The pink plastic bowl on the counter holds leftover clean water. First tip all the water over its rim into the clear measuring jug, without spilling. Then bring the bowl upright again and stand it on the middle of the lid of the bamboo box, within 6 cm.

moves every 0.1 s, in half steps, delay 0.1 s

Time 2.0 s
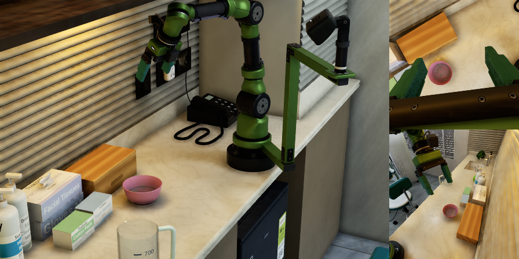C522 R466643710465587535569498573094e539603745

hold
R500506500
R500518498498496502496
R500536498498492504500
R502556496496488506489
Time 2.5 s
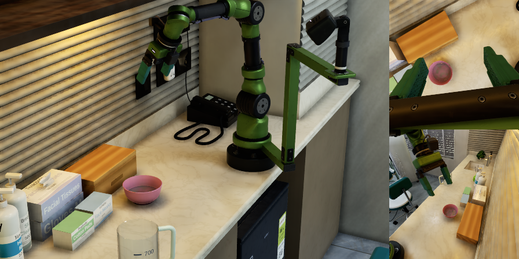C522 R466646710463587534567500574090e540603746

R500578494493484508500
R501596490493480510484
R499606488493476512500
R497608488491474513482
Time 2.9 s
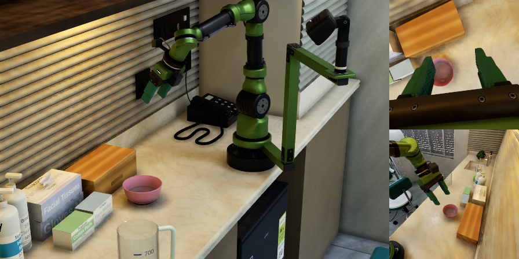C522 R466664708454585525557506582063e544603749

R493606485491472515500
R489606483491472517493
R487602481493472518500
R485594481493472518500
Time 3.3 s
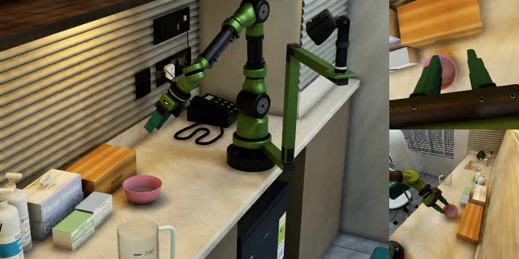C522 R464688705441580510538517591042e544603750

R485582481493472518500
R485570481495476516500
R487556483495480514500
R489536487495486510500
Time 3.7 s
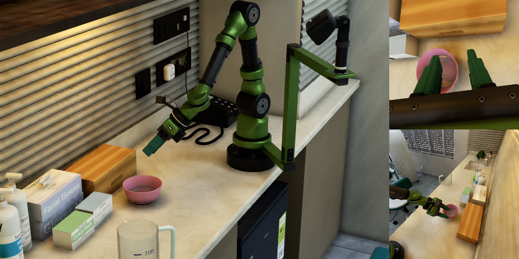C522 R461705701431572495518524595042e536604743

R493520491498492506500
hold
hold
hold
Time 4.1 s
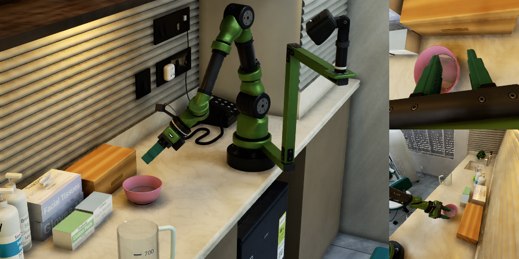C522 R460709700429570490513526596042e532605739

hold
R496510496
R492522493
R489540487
R485552483500498500500
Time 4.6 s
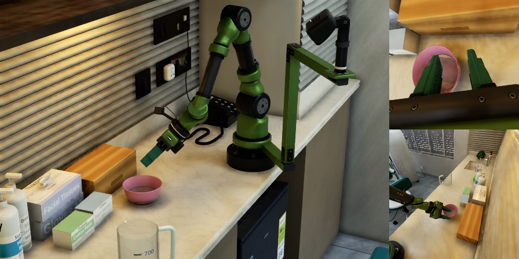C522 R459712699429570490513526596042e529606737

R485554485
R487546489
R491536491
R494524494
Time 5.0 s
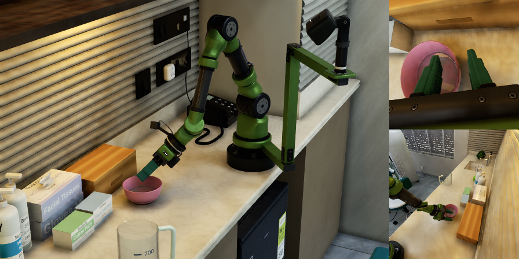C522 R456723696429570490512526596042e519612728

R496512498
hold
R500500500
R502500500500500500460
R500500500500500500460
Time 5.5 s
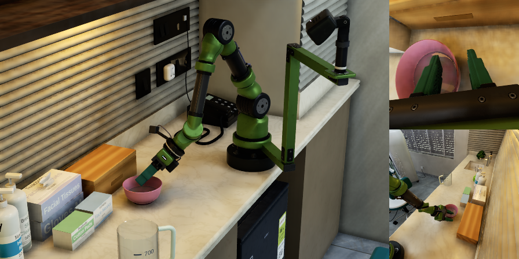C522 R455725695429570490512526596042e516614726

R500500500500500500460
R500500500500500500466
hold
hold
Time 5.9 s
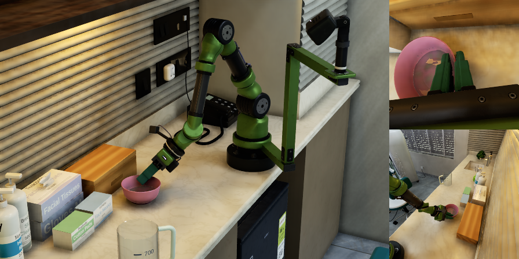C522 R455725695429570490512526596009e516614726

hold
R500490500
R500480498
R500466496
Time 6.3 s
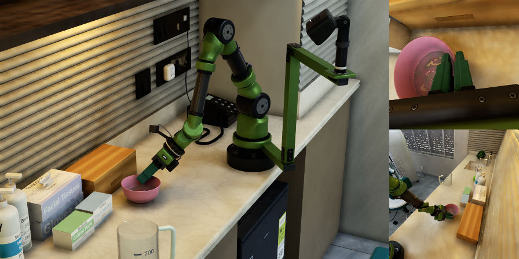C522 R455724695429570490512526596009e516614726

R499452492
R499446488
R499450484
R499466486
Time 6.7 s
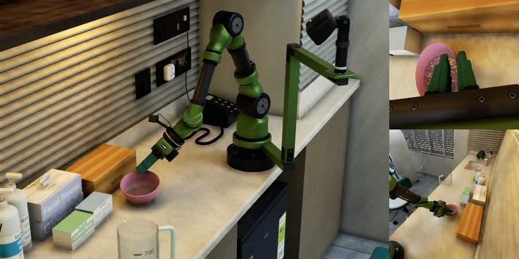C522 R455714693429570490512526596015e523609731

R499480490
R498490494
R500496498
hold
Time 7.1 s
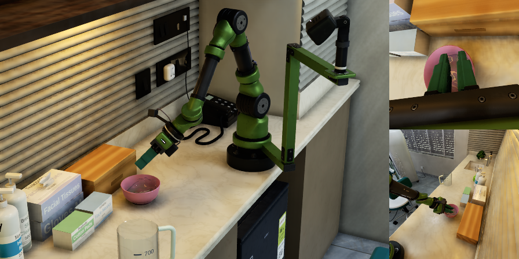C522 R455710691429570490512526596015e526608733

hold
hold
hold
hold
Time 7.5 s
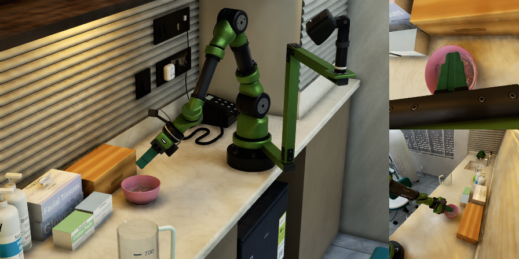C522 R455710691429570490512526596000e526608733

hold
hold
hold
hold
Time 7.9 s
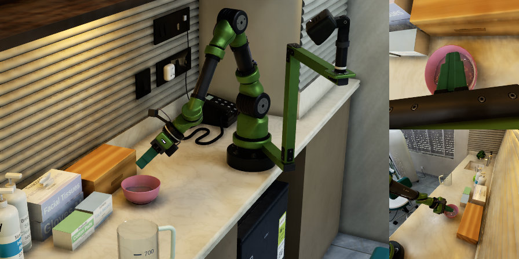C522 R455710691429570490512526596000e526608733

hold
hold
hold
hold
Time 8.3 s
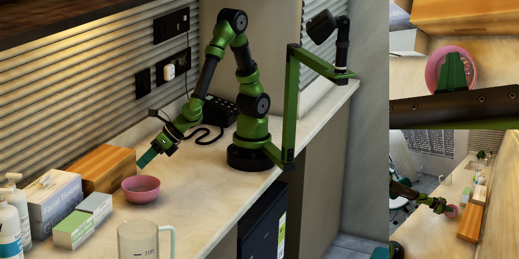C522 R455710691429570490512526596000e526608733

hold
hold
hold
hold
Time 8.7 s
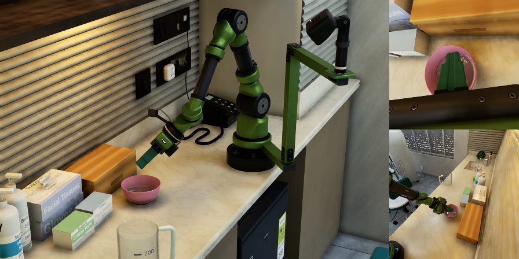C522 R455710691429570490512526596000e526608733

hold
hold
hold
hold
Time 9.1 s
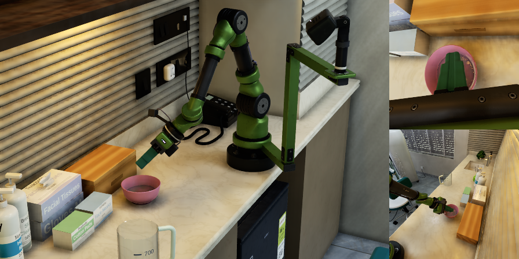C522 R455710691429570490512526596000e526608733

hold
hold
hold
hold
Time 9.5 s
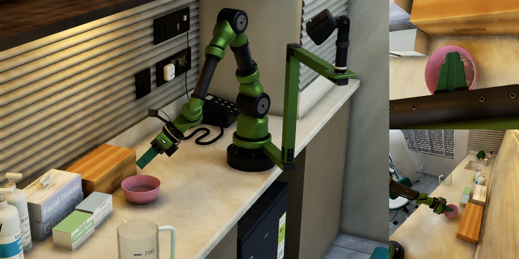C522 R455710691429570490512526596000e526608733

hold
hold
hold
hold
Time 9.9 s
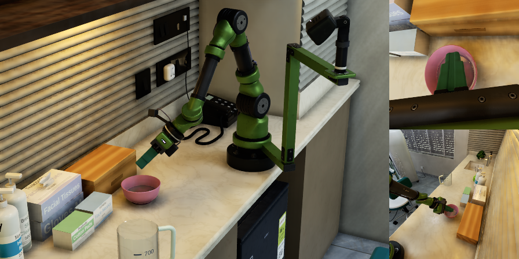C522 R455710691429570490512526596000e526608733

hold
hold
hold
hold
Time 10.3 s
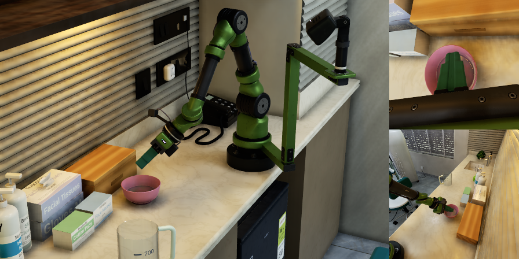C522 R455710691429570490512526596000e526608733

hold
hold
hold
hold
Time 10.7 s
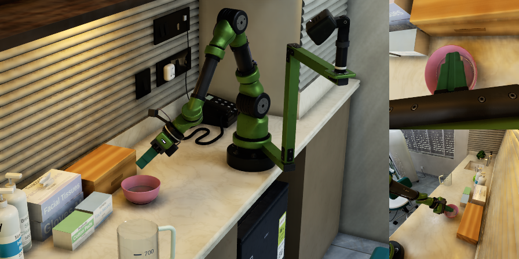C522 R455710691429570490512526596000e526608733

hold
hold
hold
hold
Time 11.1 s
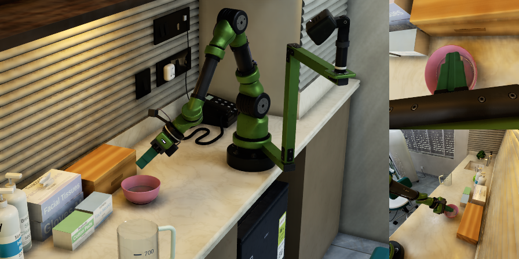C522 R455710691429570490512526596000e526608733

R500500500500500500540
R500500500500500500540
R500500500500500500540
R500500500500500500535
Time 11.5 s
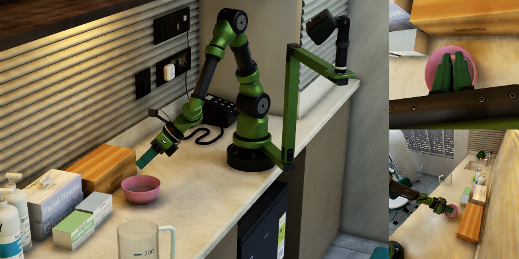C522 R455710691429570490512526596015e526608733

hold
hold
hold
R502500504
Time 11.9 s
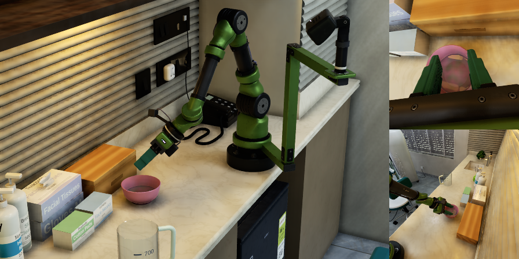C522 R455710691429570490512526596042e526608733

R503502510
R508508523
R512520533
R506534526500502500500
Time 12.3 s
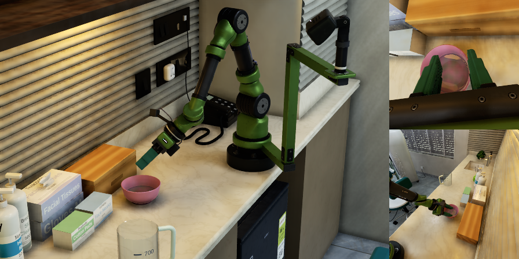C522 R456711695429570490512526596042e527607734

R495550508
R488552495
R489542491
R492528493
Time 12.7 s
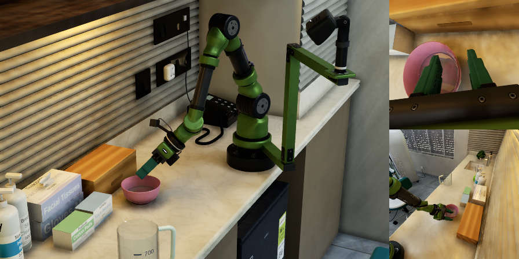C522 R455721696429570490513526596042e520611729

R494520496
R496512498
R498504498
hold
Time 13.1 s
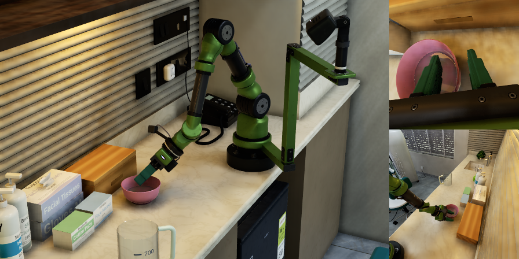C522 R454725696429570490513526596042e516614726

R500500500500500500460
R500500500500500500460
R500500500500500500460
hold
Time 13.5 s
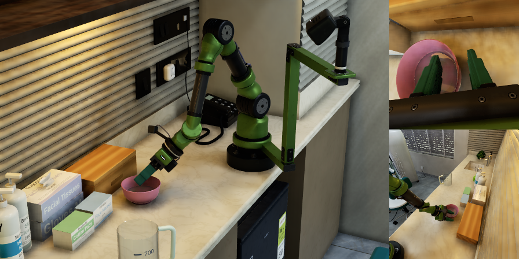C522 R454725695429570490513526596042e516614726

R500500500500500500463
hold
hold
R500500500
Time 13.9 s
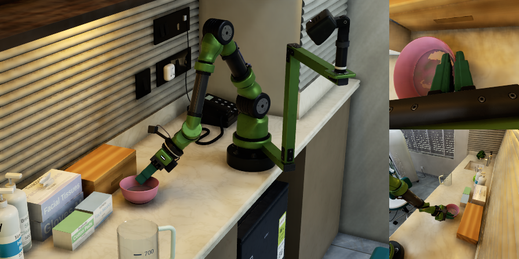C522 R454725695429570490513526596009e515614726

R500498500
R500490500
R500480498
R500464496
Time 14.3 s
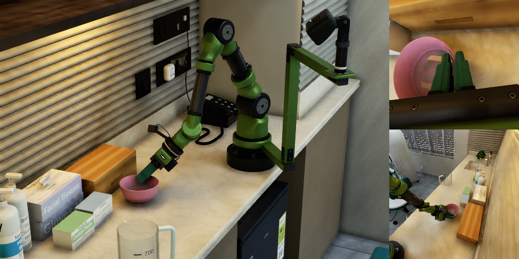C522 R454724695429570491513526596009e516614726

R499452492
R499446488
R499450484
R499464486
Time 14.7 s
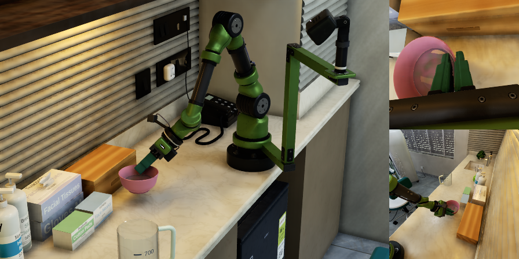C522 R454714693429570490513526596009e523609730

R499478490
R500490494
hold
hold
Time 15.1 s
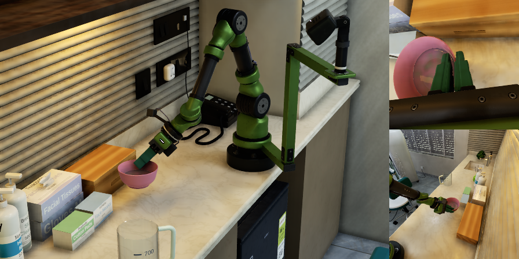C522 R454710692429570491513526596009e526608732

R500498498
R498492496498496500500
R495484488498492500500
R492474473500488502500
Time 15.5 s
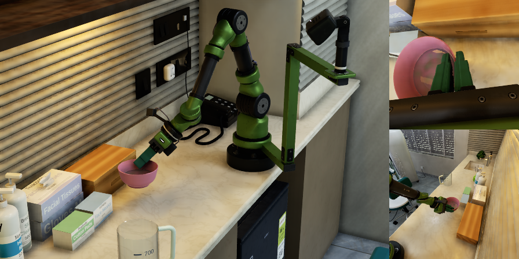C522 R454709691429570489511526596009e526608733

R491464457500484502500
R488456435500480500500
R486452417500478500500
R486454407500478500500
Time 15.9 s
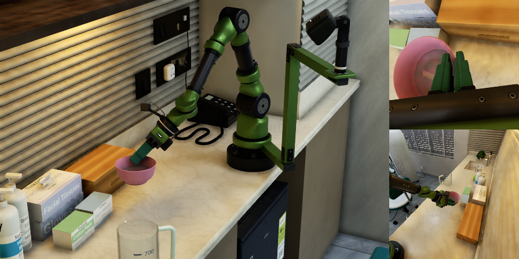C522 R451701680431570480498526597009e528607734

R487458403500480502500
R487462399500480502500
R487466397500480500500
R487470397500482500500
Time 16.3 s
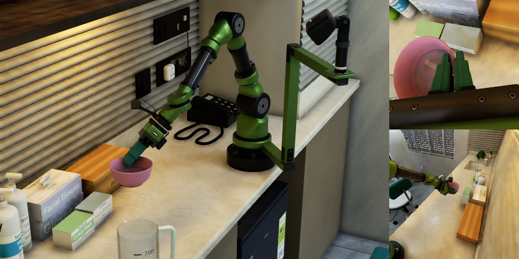C522 R448693658434570471484525595009e524609730

R487472397500482502500
R489476395500482502500
R489480395502482504500
R491482393503482508500
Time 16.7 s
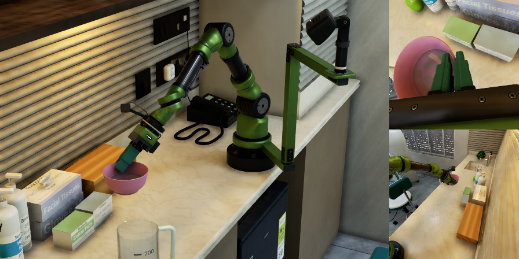C522 R445687636439570463472524593009e516616721

R493482393505482510500
R493486395507484513500
R493492401507484513500
R496496418505486510500
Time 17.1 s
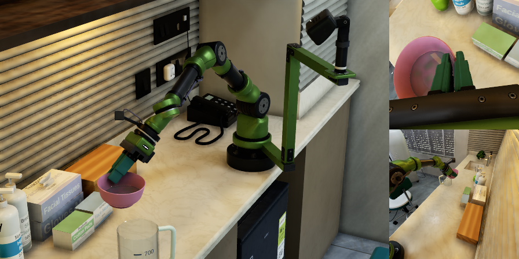C522 R444684613438568459459517590009e510627708

R495500433504488506500
R497500454502490504500
R498500472
R497500486500498502500
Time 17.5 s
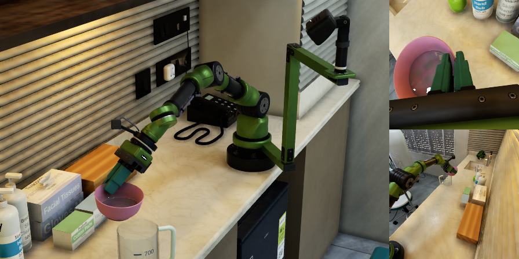C522 R443685601439567456451512586009e508640698

hold
hold
hold
hold
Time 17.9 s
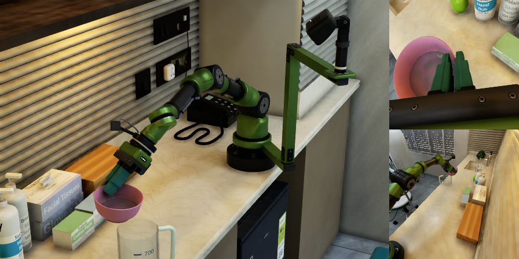C522 R443685599439566456451512586009e508642696

hold
hold
hold
R500494500502498504500
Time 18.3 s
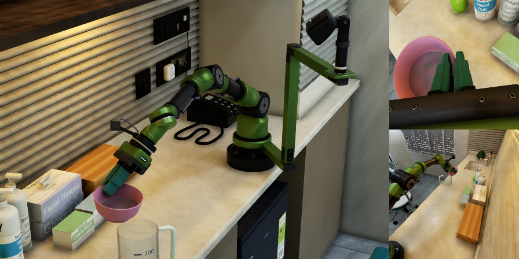C522 R443685600439566456451512586009e508642696

R502490496505498510500
R505486492511496519500
R509482489514494525500
R511478487516494529500
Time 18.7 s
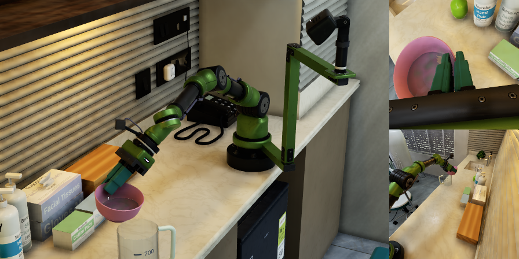C522 R443683599434562459448501585009e510642695

R511480485516494531500
R513482485516494531500
R515482487516494531500
R515482487516494531500
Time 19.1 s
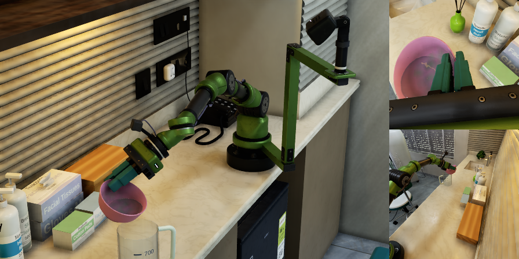C522 R446678595422550463447478582009e516643690

R513486489514492531500
R509486491514492533500
R507486490514494533500
R509488491514494533500
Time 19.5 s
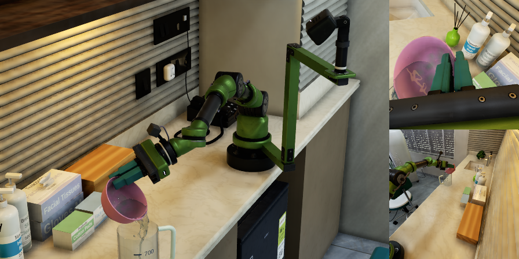C522 R448675593414534463450456575009e522644688

R511488491514494533500
R513490491514494533500
R515492491512494533500e511506493
R517494491512492533500e504506496
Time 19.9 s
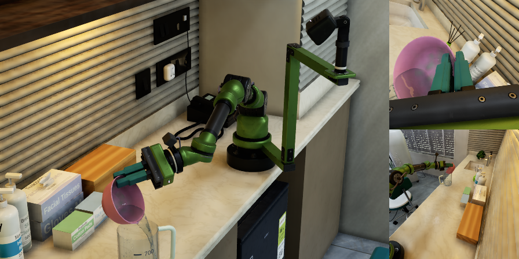C522 R451673591409516462461438568009e528646685

R517494491512494533500e506510494
R523496488512494533500e511512491
R525496488512494533500e511514491
R527496488510494533500e509514493
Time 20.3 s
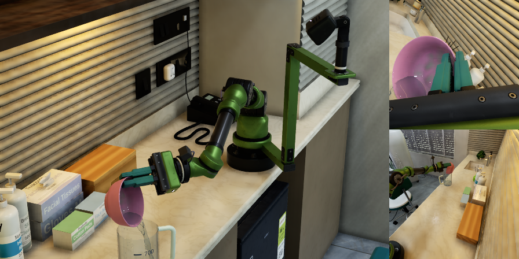C522 R455672589409497458475424560009e529648683

R527500490510494531500e507514492
R521500491506494524500e504510494
R514498495505496516500e502508496
Re500504498
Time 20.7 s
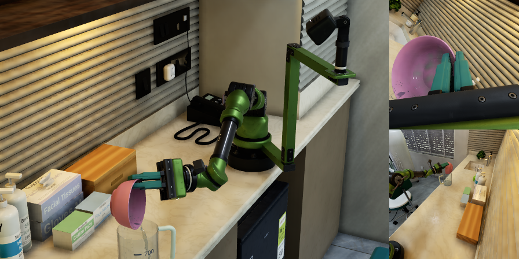C522 R460671587413482453488417554009e531650682

R502500500500500502500
R500500500500500502500
hold
hold
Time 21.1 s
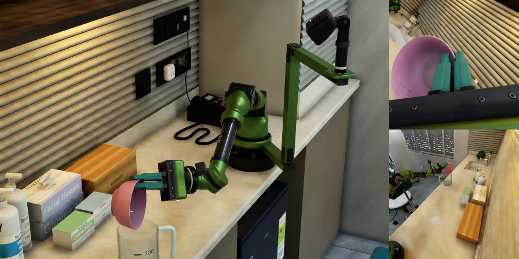C522 R461671587414480453490416553009e531651682

hold
hold
hold
hold
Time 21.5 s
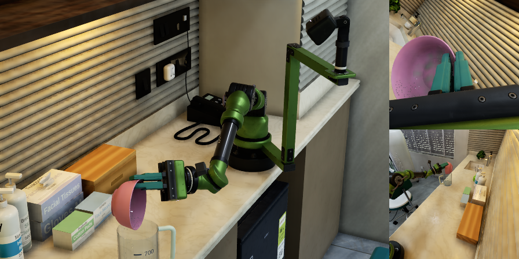C522 R461671587414480453490416553009e531651682

hold
hold
hold
R498500502498500496500
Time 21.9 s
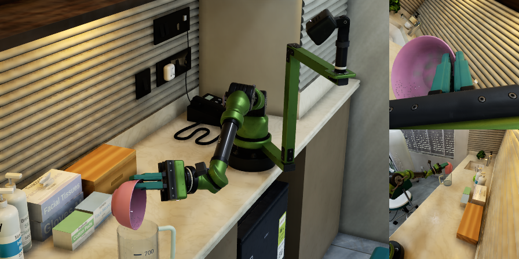C522 R461671587414480453490416553008e531651682

R496500502499500492500e485492507
R492498503495500486500e477486510
R487496507491500479500e479482515
R485496515488502473500
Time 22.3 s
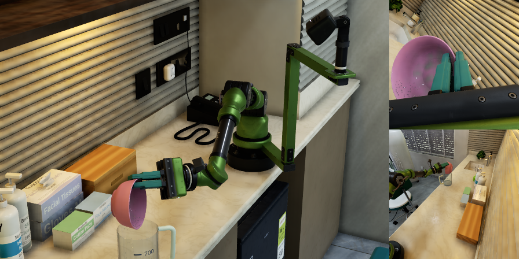C522 R460671587413486454484419556008e528649683

R482498523484502471500
R482500529480504469500
R482502535478504468500
R481502541478506470500
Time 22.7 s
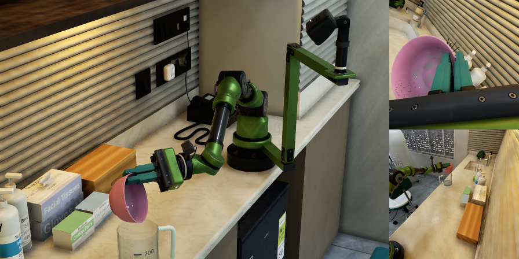C522 R456671592410500456468432566008e525643687

R479504547476508472500
R478508553476512474500
R480508559476514474500
R480508563476514474500
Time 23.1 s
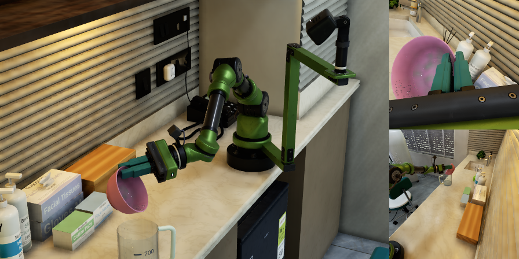C522 R451672603408511461461452579008e522635694

R480510565476516474500
R479512569476518476500
R481512573476518476500
R481514579478520476500
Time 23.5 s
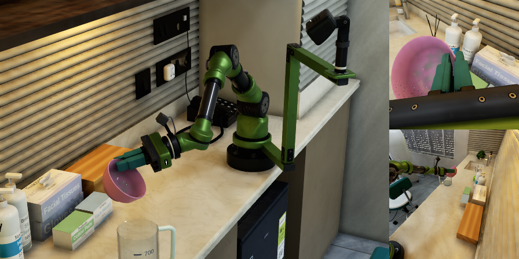C522 R447674618407522469464476590008e519628701

R480514581480522477500
R480516585480522477500
R480516589480524477500
R480516593482524477500
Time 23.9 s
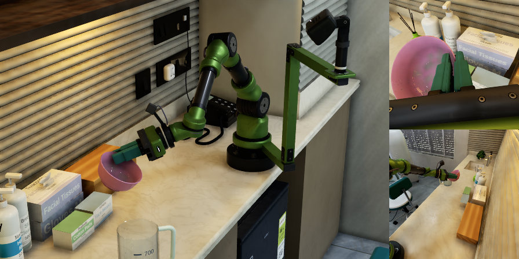C522 R443678636408534479476496597008e518621711

R479516595484524477500
R479518601484526477500
R479520605486526477500
R479520607488524477500
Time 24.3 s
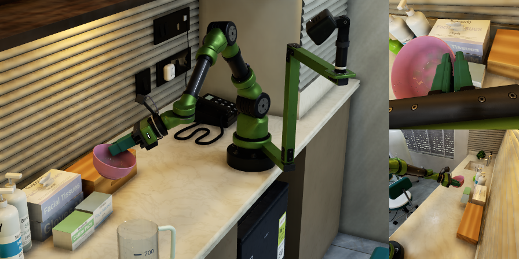C522 R439682657412547490496512599008e518615721

R479520607488524475500e500480554
R479522609490524475500
R479522607492520477500
R477524605493518479500
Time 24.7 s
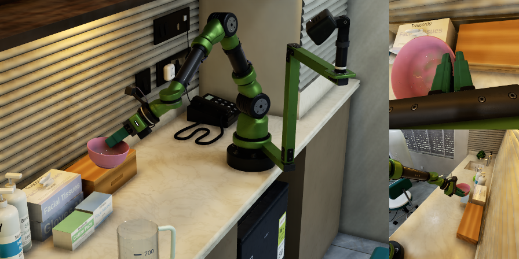C522 R434686681421562500515519597008e519610733

R475526605495516482500
R475530605497510488500
R475532599498506496500
R478538585500504498500
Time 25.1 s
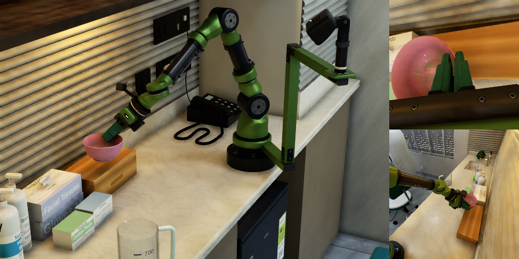C522 R429692703429570505527520594008e520608740

R481538569
R489536545
R494530524
R497522512
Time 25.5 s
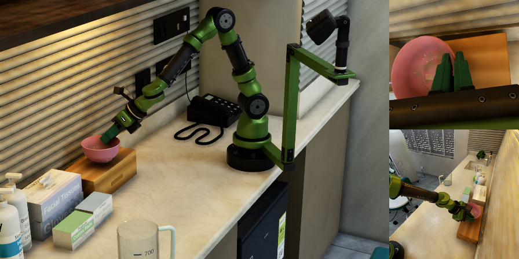C522 R426700716430571506528520594008e518609743

R498514506
R500508502
hold
hold
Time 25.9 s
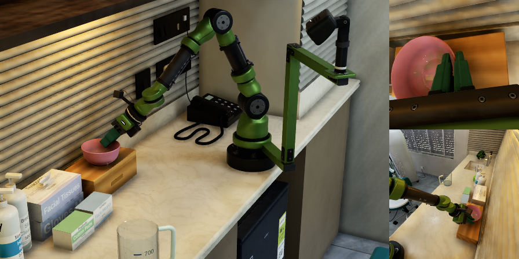C522 R425703717430571506528520594008e516610742

hold
R500500500500500500534
hold
hold
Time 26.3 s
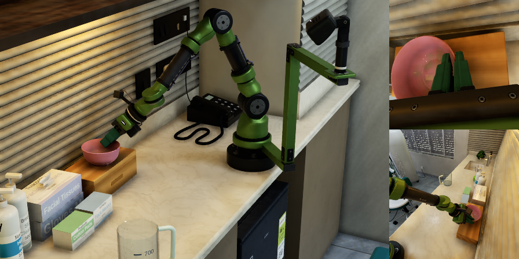C522 R425703717430571506528520594008e516610742

hold
hold
hold
hold
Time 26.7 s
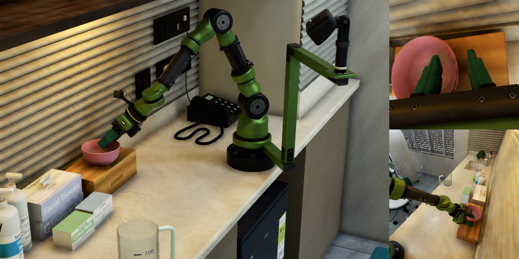C522 R425703717430571506528520594042e515610742

hold
R502494500
R504486502
R510472505
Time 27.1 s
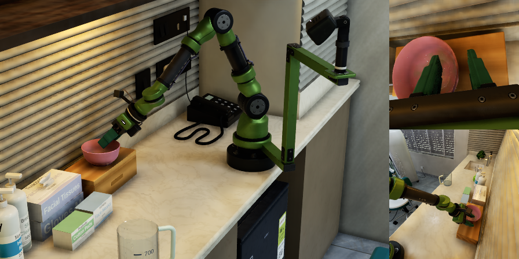C522 R426702717430571506528520594042e516609742

R516454507
R525436510
R533424514
R537424517
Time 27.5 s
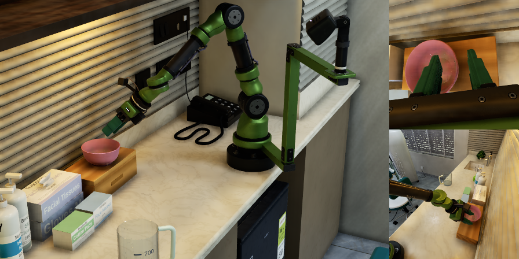C522 R430691719430571506528520594042e524606745

R535434514
R527452514500500500500
R519470509
R510484505
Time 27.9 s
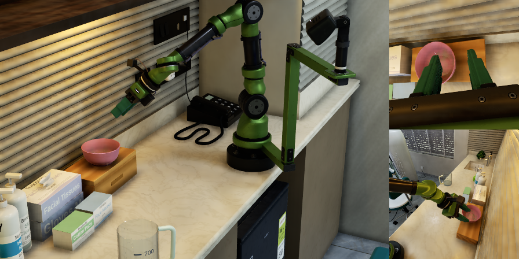C522 R437678722429571506528520594042e539603749

R504494502
hold
R500500500
hold
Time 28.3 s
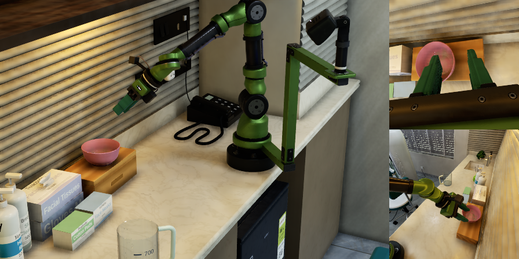C522 R438677722429571506528520594042e542603749

hold
hold
hold
hold
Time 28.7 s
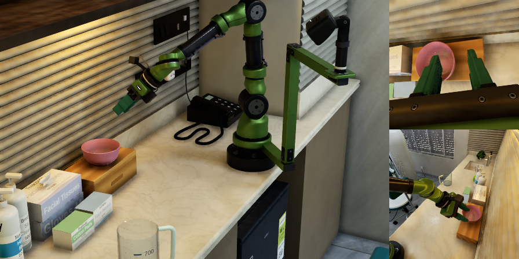C522 R438677722429571506528520594042e542603749

hold
hold
hold
hold
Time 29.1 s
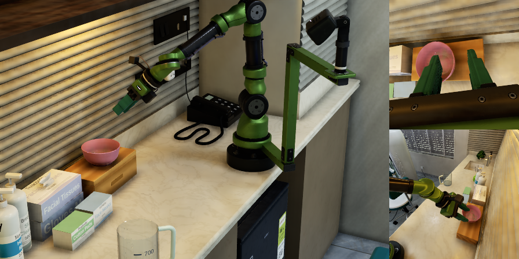C522 R438677722429571506528520594042e542603749

hold
hold
hold
hold
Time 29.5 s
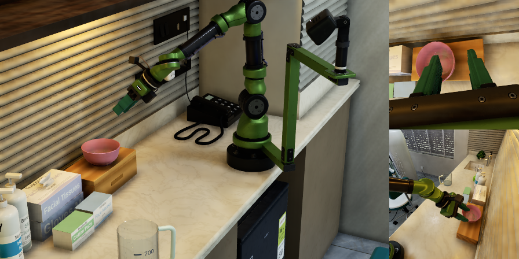C522 R438677722429571506528520594042e542603749

done
